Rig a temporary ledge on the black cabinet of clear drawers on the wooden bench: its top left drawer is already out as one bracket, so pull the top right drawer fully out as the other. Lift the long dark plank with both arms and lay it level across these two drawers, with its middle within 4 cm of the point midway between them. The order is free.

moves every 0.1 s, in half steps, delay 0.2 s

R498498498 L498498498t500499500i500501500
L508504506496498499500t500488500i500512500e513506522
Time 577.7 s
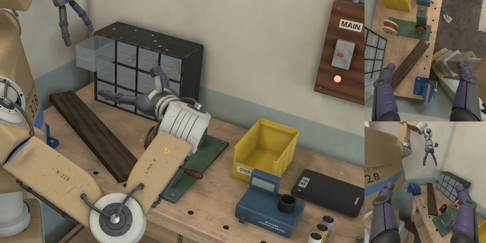C531 R484641521446508584583488555126t500426646i500574647e486660426 L436652617540590483471495404126t500575646i500426647e348581625

L524512517489496496500i500512500e526522554
L546524533478492495500t500489500i500511500e545540582
L568538548472488494500t500493500i500511500e561550591
L578548554470482492500t500494500i500511500e567552581
L577550552470478492500t500495500i500511500
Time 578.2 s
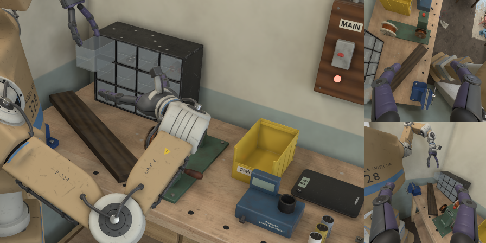C531 R484641521446508584583489555126t500426646i500574647e486660426 L446657624544586473476482405104t500560646i500440647e356589640

L572548547472476494500t500494500i500511500
L569546544474476492500t500493500i500511500
L564544541473472490500t500492500i500511500
L558540538475470489500t500492500i500511500
L549534536479470488500t500492500i500512500
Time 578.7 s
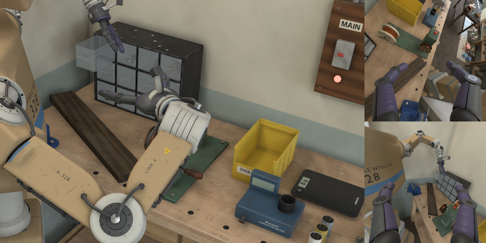C531 R484641521446508584583489555126t500426646i500574647e486660425 L466670637555573461494457410076t500550646i500457647e370604656

L540528534480470486500t500492500i500512500
L533526529482468484500t500492500i500512500
L527524529484468483500t500489500i500513500
L523520528486468483500t500488500i500506500
L520520526485468481500t500488500i500506500
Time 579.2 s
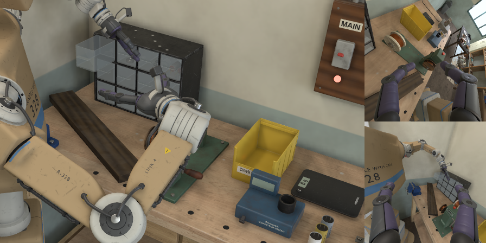C531 R484641521446508584583489555126t500426646i500574647e486660425 L477679647574559466511440421046t500537647i500474647e371621661

L520522524485468481500t500487500
L522524524487468480500t500496499i500508498
L526528523487470480500t500489496i500519493
L530530524485470481500t500495498i500506498
L532534526482470482500t500490498i500509497
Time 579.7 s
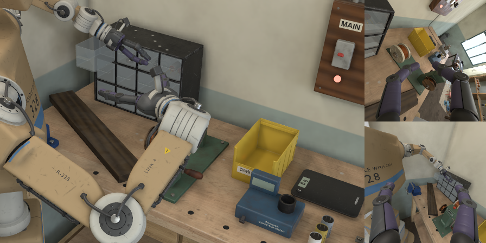C531 R484641521446508584583489555126t500426646i500574647e486660426 L484686655589542482521428434020t500522645i500486645e370633662

L534534525482470484500t500502502i500490504
L531534528482468485500t500503502
L525530531480470486500
L522530534480470486500
L517524537480470486500i500498500
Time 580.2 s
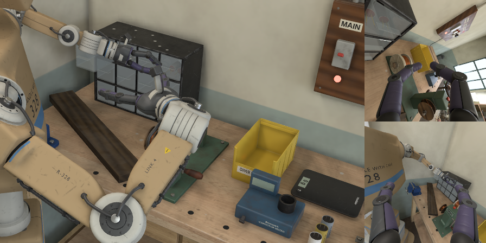C531 R484641521446508584583489555126t500426646i500574647e486660426 L493695663596528501525416453019t500519646i500484646e372652660

L512522536480468486500
L508518535480468486500
L507514531480470486500
L507512529480470486500
L506512525479470486500
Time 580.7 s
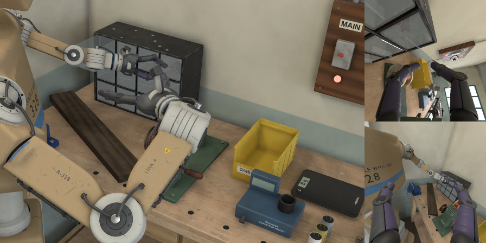C531 R484641521446508584583489555126t500426646i500574647e486660425 L497702673596518523524406477022t500519646i500481647e376669654

L507510521479470486500
L505506515483474487500
L504504509485478489500
L501502506488482490500
L501500504492488494500
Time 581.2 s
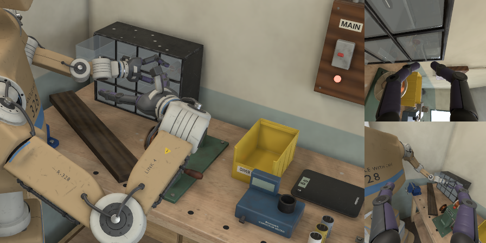C531 R484641521446508584583489555126t500426646i500574647e486660425 L499706681589513545514401501022t500519646i500481647e382683645

L500500502495494497500
hold
hold
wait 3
L497492497
hold
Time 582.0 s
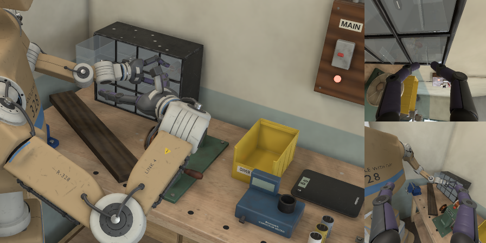C531 R484641521446508584583489555126t500426646i500574647e486660425 L499707682586513549511401506022t500519646i500481647e384685643

hold
hold
L496496499
L497496503
L497496507
L500496508
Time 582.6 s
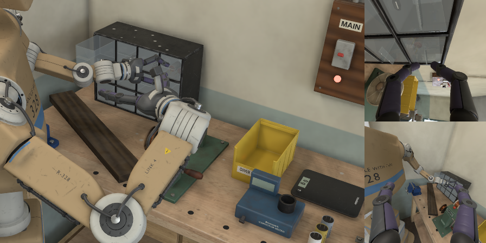C531 R484641521446508584583489555126t500426646i500574647e486660425 L499706682586513549511401506022t500519646i500481647e383684643

L502494508
L502494508
L502496508
L502496508
L503498505
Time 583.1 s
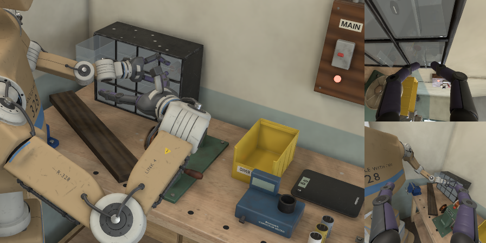C531 R484641521446508584583489555126t500426646i500574647e486660425 L500706684586512549511401506022t500519646i500481647e384684644

L504496507
L504496507
L498498498
L495498497
hold
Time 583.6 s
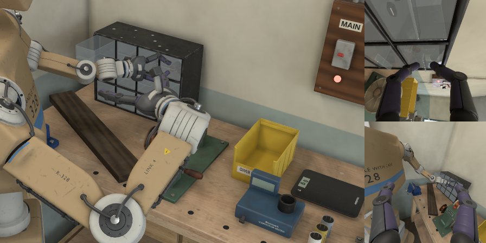C531 R483641521446508584583489555126t500426646i500574647e486660425 L501706686586512549511401506021t500518645i500481647e386684644

hold
hold
hold
Lt500495500i500505500
hold
Lt500495500i500505500
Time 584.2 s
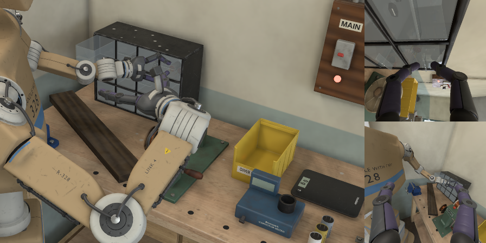C531 R484641521446508584583489555126t500426646i500574647e486660425 L501706686586513549511401506022t500519646i500481647e385684644

Lt500495500i500505500
Lt500495500i500505500
Lt500495500i500505500
Lt500495500i500505500
Lt500495500i500505500
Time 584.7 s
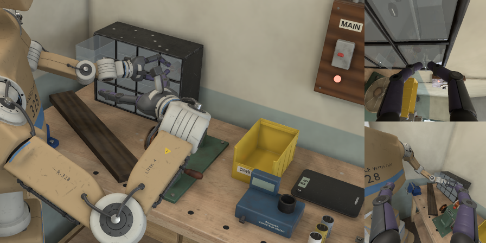C531 R484641521446508584583489555126t500426646i500574647e486660425 L501706686586513549511401506007t500512646i500488647e385684644

L497496497t500501500i500506500
L491496486t500491495i500514493
L484496473t500482490i500526484
L474496457t500476486i500533476
L466496442t500478487i500532478
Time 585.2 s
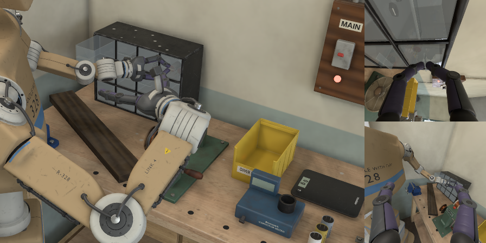C531 R484641521446508584583489555126t500426646i500574647e486660425 L500706684586513549511401506000t500508645i500493647e383684644

L460496431t500478487i500533478
L459496427
L463498435
L466498442
L473498455
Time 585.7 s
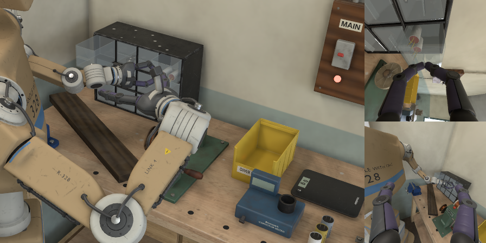C531 R484641521446508584583489555126t500426646i500574647e485660425 L492706669586513549511401506000t500506645i500493646e376686641

L480498467
L487496478
L491498486
hold
hold
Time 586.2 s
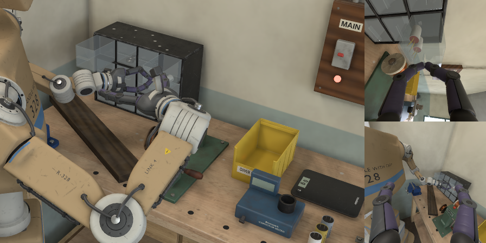C531 R484641521446508584583489555126t500426646i500574647e486660426 L486706658586513549511401506000t500506645i500493646e372689637

hold
R493510506503500495500t500506500i500493500 L494496493t500484492i500525486
R491526514506500488500t500512500i500488500 L494496491t500495498i500508497
R486544521510500481500t500511500i500489500 L490498482t500501500i500499500
R483554526513500475500t500509499i500490499 L484496473t500503500i500497500
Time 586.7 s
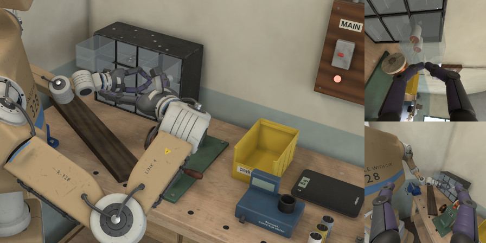C531 R484642522446508584583487555126t500427646i500572647e485660426 L486706658586512549511401506000t500506645i500493647e371689637

R482562531512500473500t500507500i500489500 L484496467498504502500t500505499i500494499
R485564532513500475500t500506500i500489500 L491496467495508507500t500518501i500482500
R485564532513502475500t500506500i500488500 L504494470489514515500t500525501i500472500
R483562533512502473500t500506500i500489500 L514490470484520520500t500532501i500464500
R480560531512502473500t500507500i500489500 L519488465482524522500t500539500i500461500
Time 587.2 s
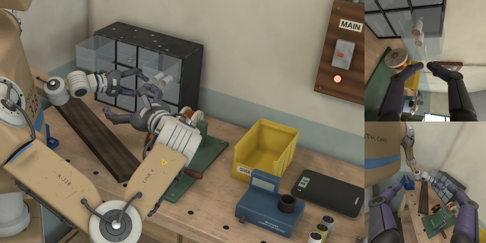C531 R480657529447510584577464553095t500443646i500554647e483667428 L483706652587515546513401507011t500514645i500486647e369689636

R480562531513502475500t500508500i500488500 L518488461483524524500t500533500i500466499
R478560530511502475500t500508500i500489500 L512488462484520528500
R477560528510502473500t500508500i500495500 L505488468484516530500t500511499i500489499
R477560528512504473500t500508500i500496500 L488492484485512532500t500506499
R477560528513504475500t500508500 L469500499483506533500
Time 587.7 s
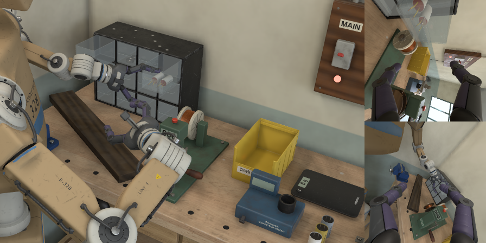C531 R475675539451512586566441546067t500453646i500537647e480675431 L488704642588539526536408517111t500564647i500437647e373675650

R475560526511502475500t500502500i500494499 L452510505481502535500t500501500
R475556526510502473500t500509498i500483496 L446518506479500535500t500499500
R477556526510504473500t500503499i500496499 L444522504479498533500
R477556524510504473500t500511498i500490498 L445524502479498533500
R473558525510504473500t500500501i500509502 L447524502479498533500
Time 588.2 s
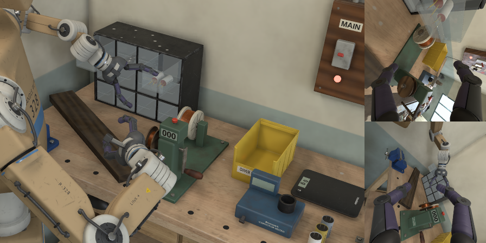C531 R469693548457514589548420536043t500465645i500525645e474684436 L478707641573568513562428530120t500569646i500433647e378655660

R473556525510504473500 L452520507479498533500
R472554523510506473500 L454516512481496535500
R472554523510506473500 L454510516483496535500
R470554523510504473500 L453504521483494535500
R470554523510504473500 L450498524483492535500e523488503
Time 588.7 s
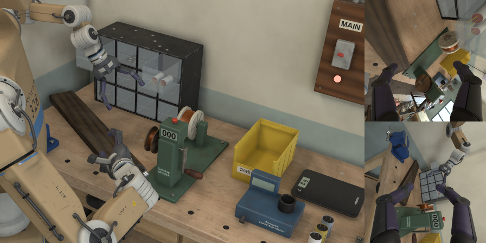C531 R463707555463514592530408527048t500467646i500531646e468690439 L466713642552585501577452541119t500568646i500433647e380652661

R472552521508506474500 L446494522483492535500e522476505
R471548519508506474500 L446492522483492533500e516466507
R475542516507504478500 L447492520486492528500e514460507
R478532513506504482500 L454494514489494523500e505462505
R483522508503504487500 L463496508491496516500e507474505
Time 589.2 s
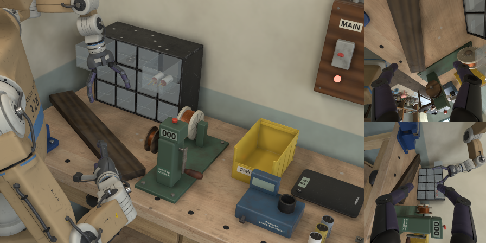C531 R455723562470514594505401516049t500467646i500532647e459697444 L451714649523597488584487553119t500568646i500433647e384643663

R489514505502502489500 L475496506494498512500e504486501
L484496502497498507500
R498500498
hold
hold
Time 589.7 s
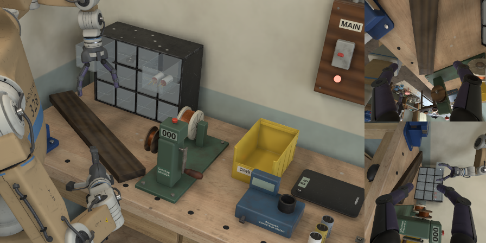C531 R453728564473514595496401513049t500467646i500532647e457699446 L444713651512598483583500556119t500568646i500433647e384639663

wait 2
R499494494 L499498496
hold
L499498496
hold
R498498498
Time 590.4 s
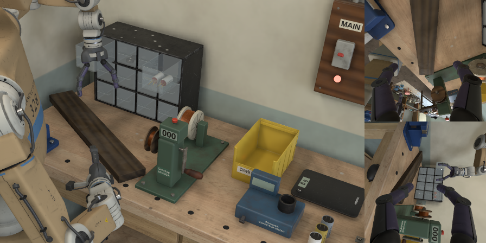C531 R453728564473514595496401514049t500467646i500532647e457698445 L444714651512598483583500556119t500568646i500433647e384639663

hold
R497506497e500508502 L500504498e504508501
R499518496e496522501 L500516498e504520501
R500530498e495538503 L497530497e504534499
R500540498e493546506 L497540497e502542500
R498552498e491550506 L497550497e504548499
R498550498e493548506 L499548496e504548499
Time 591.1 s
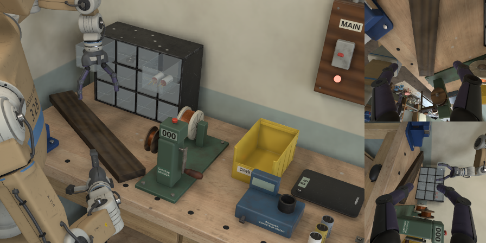C531 R453732564473514595496401514049t500467646i500532647e456703445 L444718651512598483583500556119t500568646i500433647e384643663

R498546498e495546503 L499546496e504548499
R499540496e497544503 L500540498e504542499
R499538496e498544500 L498538498e502542500
R500536498e498544500 L497534497e502542500
R500540498e498546502 L497540497e504546499
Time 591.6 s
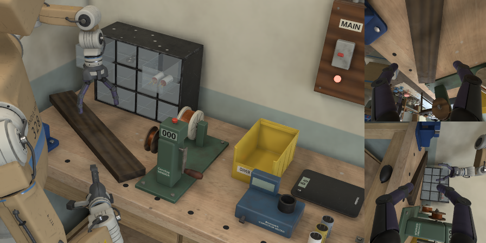C531 R452747564473514595496401514049t500467646i500532647e454718446 L444732651512598483583500556119t500568646i500433647e384658663

R498542498e497546503 L500542498e504546499
R497542497e497546503 L500542498e504546499
R499540496e497544503 L499538496e502544500
R500532498e496542501 L497530497e502540500
R498520498e498538500 L497520497e502534502
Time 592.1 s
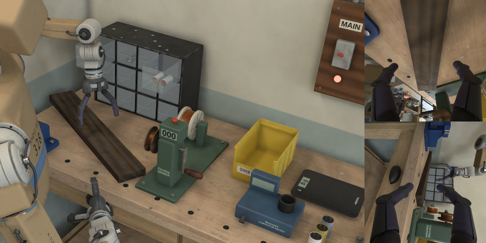C531 R452757564473514595496401514049t500467646i500532647e453728447 L444743651512598483583500556119t500568646i500433647e384667663

R498508498
hold
hold
hold
hold
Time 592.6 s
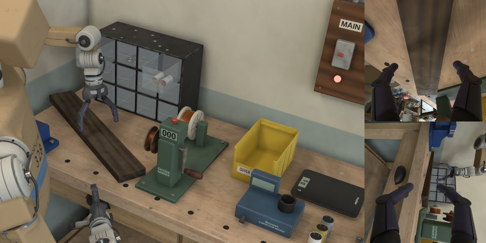C531 R452762564473514595496401514049t500467646i500532647e453735446 L444748651512598483583500556119t500568646i500433647e384674664

L506508488
L514520480
L519532473498500498500e520508500
L519538473e518510498
L513542483
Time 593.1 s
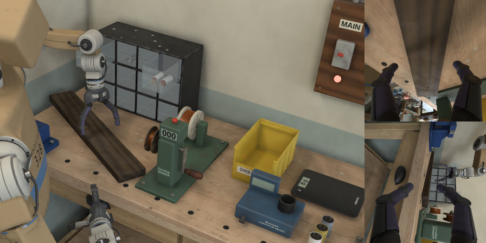C531 R452762564473514595496401514049t500467646i500532647e453735446 L446751649512598482583500556119t500568646i500433647e386675663

L506546488500500498500
L501538494
L498524498
L498510498
hold
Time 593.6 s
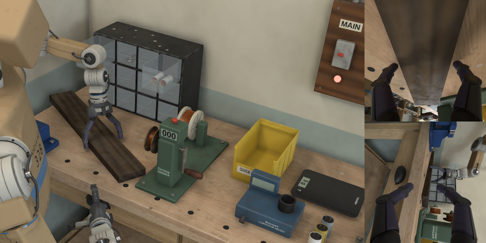C531 R452762564473514595496401514049t500467646i500532647e453735446 L449763646513597481583500556119t500568646i500433647e389679663

L499496496
hold
Lt500495500i500505500
hold
Li500505500
Lt500497500i500505500
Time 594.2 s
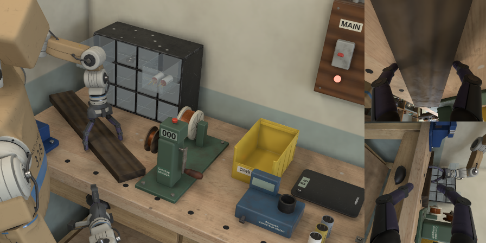C531 R452762564473514595496401514049t500467646i500532647e453735446 L449764646513597481583500556112t500565646i500436647e389679663

Li500505500
Lt500498500i500505500
Lt500497500i500505500
Lt500497500i500505500
Lt500497500i500501500
Lt500497500i500499500
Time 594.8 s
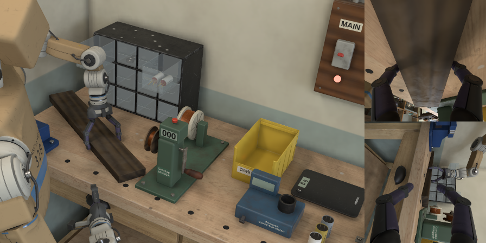C531 R452762564473514595496401514049t500467646i500532647e453735446 L449764646513597481583500556100t500560646i500443647e389679663

Lt500496500
Lt500499500i500501500
Lt500491501i500517501
Lt500481501i500533499
L497496497t500472499i500544495
L493498487503504503500i500542495
L487498476507510505500t500470498i500542494
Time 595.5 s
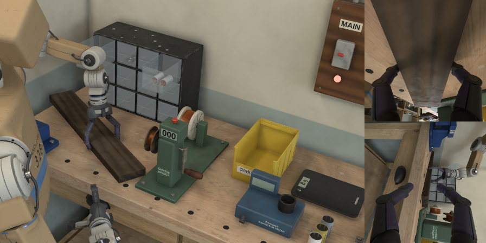C531 R452762564473514595496401514049t500467646i500532647e453735446 L448764645513597481583500556094t500556646i500445647e389679663

L477496462510516506500
L469496452510520506500t500470498
L465498446510522506500
L466498448510522506500
L470498456510520506500e520496500
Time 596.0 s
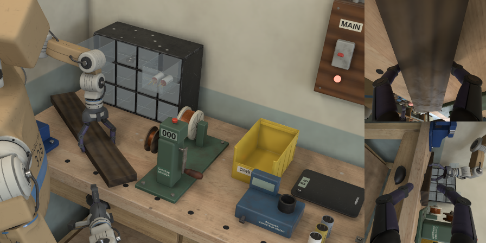C531 R452762564473514595496401514049t500467646i500532647e453735446 L443764637507599489589499546094t500557646i500447647e391680663

L476496464510518506500e528494498
L482498473510514506500e532500495
L487498478509512504500e530500495
hold
L496496493502506502500
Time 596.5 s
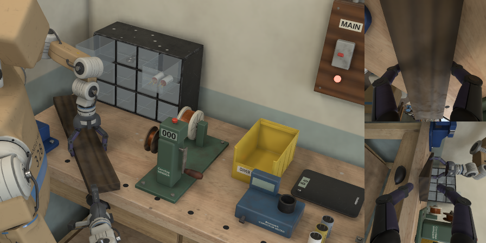C531 R452762564473514595496401514049t500467646i500532647e453735446 L437764630502600496593500536094t500557646i500447647e396679662

hold
hold
R496502517
R492508537
R489510552
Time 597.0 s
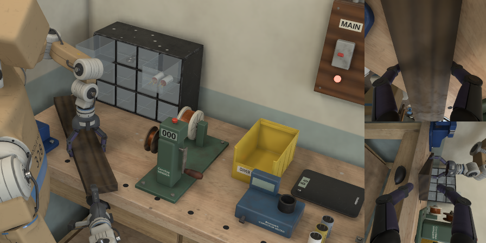C531 R452762564473514595496401514049t500467646i500532647e453736446 L437764629501600498594500535094t500556646i500447647e398679662

R486510556500502500500
R486506548
R491502531
R494500512
hold
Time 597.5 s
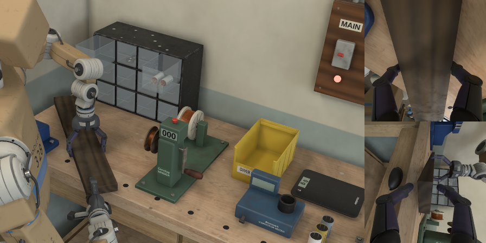C531 R449765578474514595497401513049t500467646i500532647e452737459 L437764629501600497594500535093t500556646i500446647e398679662

hold
hold
Rt500505500i500495500
hold
Rt500505500i500495500
Rt500505500i500495500
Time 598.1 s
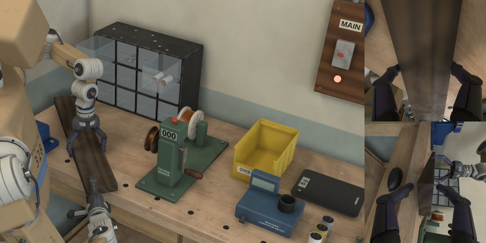C531 R449765579474514595497401514045t500469646i500531647e451737461 L437764629501600498594500535093t500556646i500446647e398679662

Rt500505500i500495500
Rt500505500i500495500
Rt500505500i500495500
Rt500505500i500500499
Rt500505500i500501500
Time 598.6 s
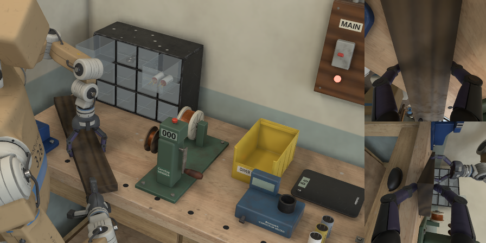C531 R449765579474514595497401514031t500477646i500524647e451737461 L437764629501600498594500535093t500556646i500446647e398679662

Rt500501500i500499500
Rt500508497i500484496
Rt500517492i500470488
Rt500524489i500463482
Rt500523489
Rt500523489i500464482
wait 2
R500498498e513494501
Re530486497
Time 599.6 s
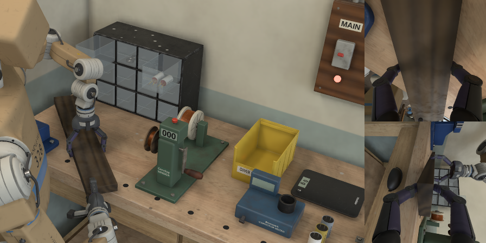C531 R449765579474514596497401513024t500481645i500522646e451737461 L437764629501600498594500535093t500556646i500446647e398679662

Re542480495
Re545478498
Re546476502
Re544474506
Re541472511
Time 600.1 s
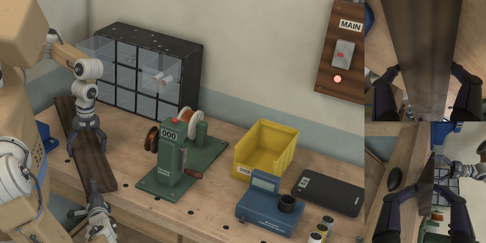C531 R449765579474514596497401513024t500481645i500522646e461732460 L437764629501600498594500535093t500556646i500446647e398679662

R500496498e538472514
R501488496500498498500e531476509 L499488496
R501478496e523482501 L499478494498502500500
R505460493500496500500 L498458492496502499500e497474503
R508444492500492500500 L498440490495500497500e489458507
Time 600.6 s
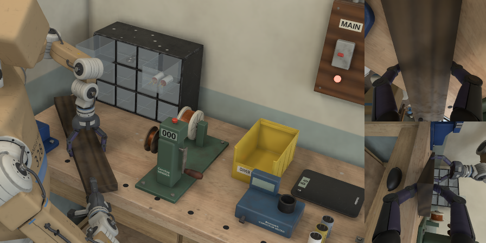C531 R449764579473514595496401513024t500481645i500522646e470726461 L437762629501600497594500535093t500556646i500447647e397678662

R518426490500488500500 L503418485493496497500e491446506
R528412486500484502500e530474495 L506390482489492496500e486440503
R536406486498478502500e556434496 L510380479489490496500e486438501
R540408485498476500500e569414507 L511388475489486496500e489440498
R544408488498476500500 L514396479491486496500e492442494
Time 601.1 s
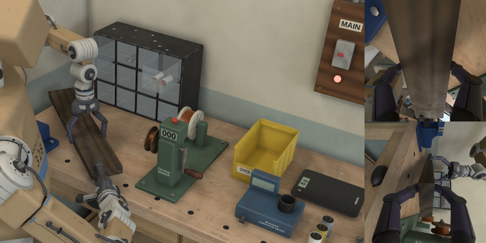C531 R455743576462513591495401513024t500483645i500523646e481715458 L438741626505599490591499542094t500557646i500447647e394665663

R543404492498478502500 L515394482493486497500e496436491
R536404498498480502500 L514392489495488497500e493436489
R531404503498482500500 L513392495495492497500e489436486
R528404506498488500500 L515390501495494497500e486434483
R525404509500498500500 L516392507495496497500e483436481
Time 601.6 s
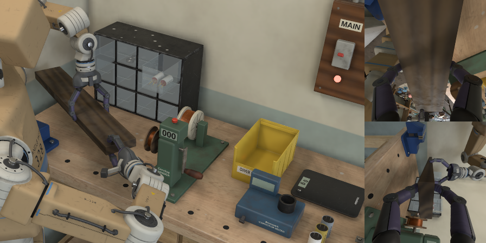C531 R466718576445513583493401512024t500483645i500523646e493695461 L442716622510598485585500553093t500557646i500447647e391649661

R521406510500512498500 L514394509495496497500e486434474
R519408510501526496500 L515396511495496497500e485434471
R525416519501532496500 L521404520495496497500e491436467
R534422533501532496500 L530412532497494497500e500438463
R548438551501530496500 L537428547497492495500e511450467
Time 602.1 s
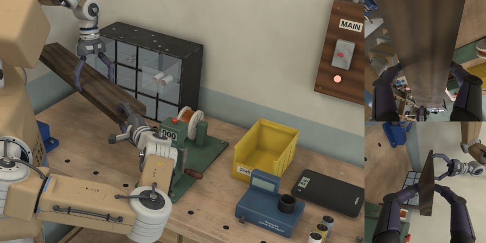C531 R472693580458514590492401512024t500483645i500523646e496684460 L447691626513597480582501557093t500557646i500447647e387632654

R557460563501528496500 L544448558494490493500e521468477
R561478572501528496500 L548466567490490492500e526490488
R562490576501528496500t500521491 L548480569487490489500e526506498
R562498574501528496500 L546488570486488485500e525512503
R561500572503526493500 L543490566484488483500e529510502
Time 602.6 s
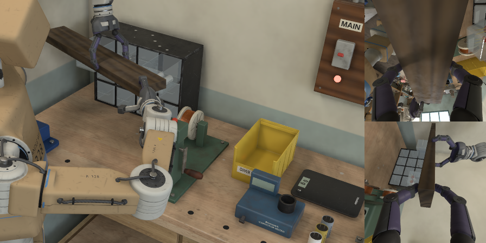C531 R488683599482513597491401512024t500483645i500523646e495678474 L459682642521594473577501564093t500557646i500447647e392626650

R562500574503528493500 L546490568484490483500e541512499
R562500574501528496500 L546492568484490483500e552514496
R554506566501526496500 L540496561486490485500e554520496
R545512555501524496500 L532500550489492486500e558528495
R528520533502520498500 L519508531492494490500e535528502
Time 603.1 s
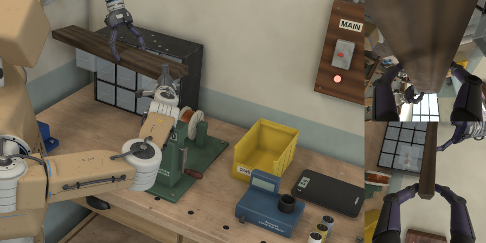C531 R505682620504511599489401511024t500483645i500523646e487675494 L472682661537585463571500571093t500557646i500447647e402629650

R513528513500518498500 L507518513492496492500
R502526502500516498500 L498520500494498493500
R497520497500512498500 L495518497
R497514495502508500500e494504508 L495514497497498497500
R497508495502506500500e494502510 L495512497
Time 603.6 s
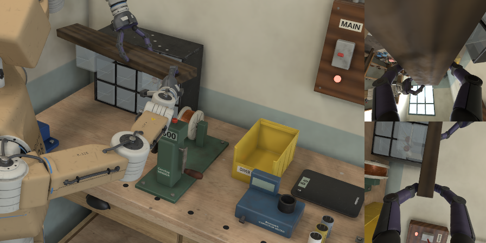C531 R509688625518510598489401512024t500481646i500522646e481679501 L476686666544580459569499572094t500557646i500447647e404635653

Re494500508 L495508497500500498500
hold
hold
Rt500521491i500470486
R496494493t500509497i500487496 L496502499
R496494491t500499500i500501500 L496500501502498500500
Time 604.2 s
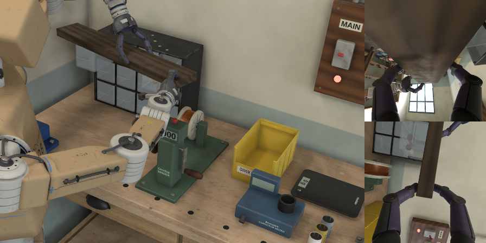C531 R509690625520509597489401511024t500480646i500521646e481680501 L476688666545578457569500572093t500556646i500447647e404636654

R497492484t500498500i500503500 L498496502502496500500
R493488469500500498500t500497499i500505500 L501494512500492498500
R489484451t500491499i500511500 L506492517499490496500
R484474436t500491499i500508500 L510494524499486494500
R481464426t500493500 L513492530499482494500
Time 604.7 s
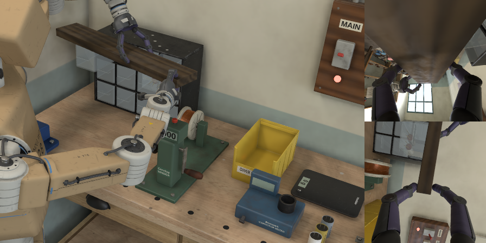C531 R509689621521509597489401512033t500475646i500524646e486680494 L477687668546578458566501575093t500556646i500446647e406636653

R481456422t500498500e534480433 L514494536499482496500
R481454424t500501500e529474436 L514494536499482496500
R486460436 L512502528501484496500
R487468452 L508506519501488496500
R490476463 L504506509502492498500
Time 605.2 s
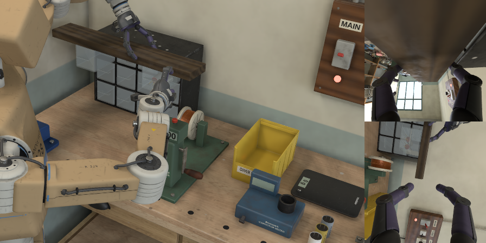C531 R505679603521509597488401512047t500468646i500531646e495675476 L481688678554576464554501584093t500556646i500446647e411639653

R494482473 L500506502504496499500
R494488483 L497504497
L497504497
hold
hold
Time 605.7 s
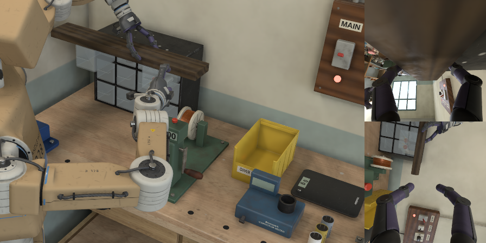C531 R503674596521509597489401512046t500468646i500531646e496674471 L483690680556576467550500586093t500556646i500446646e411641653

L499506496t500478500i500531498
L499504496t500493501i500511501
L497502497500500498500t500501500i500499500
L497500497t500503500i500497500
L497500497500500498500t500505500i500495500
L497498497499500496500t500510499i500489500
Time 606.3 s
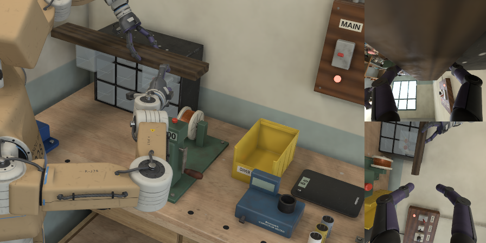C531 R503675596520509597489401512046t500468646i500531646e496674471 L483690680557575467550500586096t500558646i500445646e411641653

L497496495t500507500
L497492495t500503500i500495500
L496480493500500498500
L494464491i500501500
L490450482
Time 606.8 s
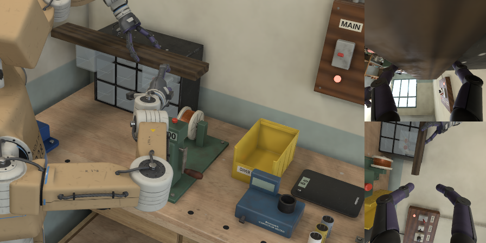C531 R503675596520509597489401512046t500468646i500531646e496674471 L483690681558574466551500586116t500567646i500434646e410642654

L482440467
L468450440498498500500e431480513
L455460416498500500500e396504529
L453468420502502500500
L462476433
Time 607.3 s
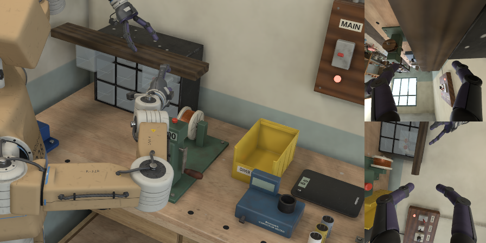C531 R503675596520509597489401512046t500468646i500531646e496674471 L480678674559573466550500587115t500566646i500435647e402636654

L476484448
L483488463
L489492478
hold
hold
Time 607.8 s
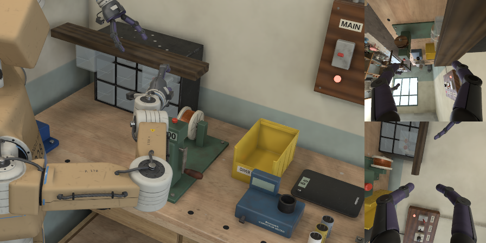C531 R503675596520509597489401512046t500468646i500531646e496674471 L471672659559574467550499587115t500566646i500435647e385641658

hold
hold
hold
hold
hold
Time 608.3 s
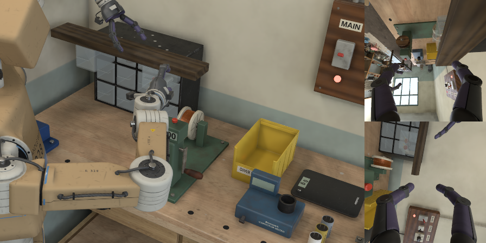C531 R503675596520509597489401512046t500468646i500531646e496674471 L471672659559574466550499586115t500566646i500435647e385641658

hold
hold
hold
hold
hold
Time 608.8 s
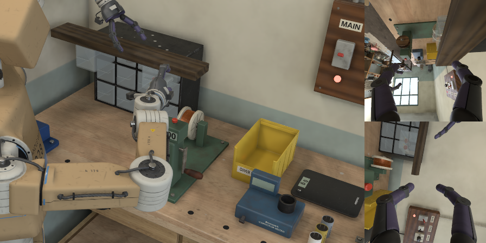C531 R503675596520509597489401512046t500468646i500531646e496674471 L471672658559574466550500586115t500566646i500435647e385641658

done
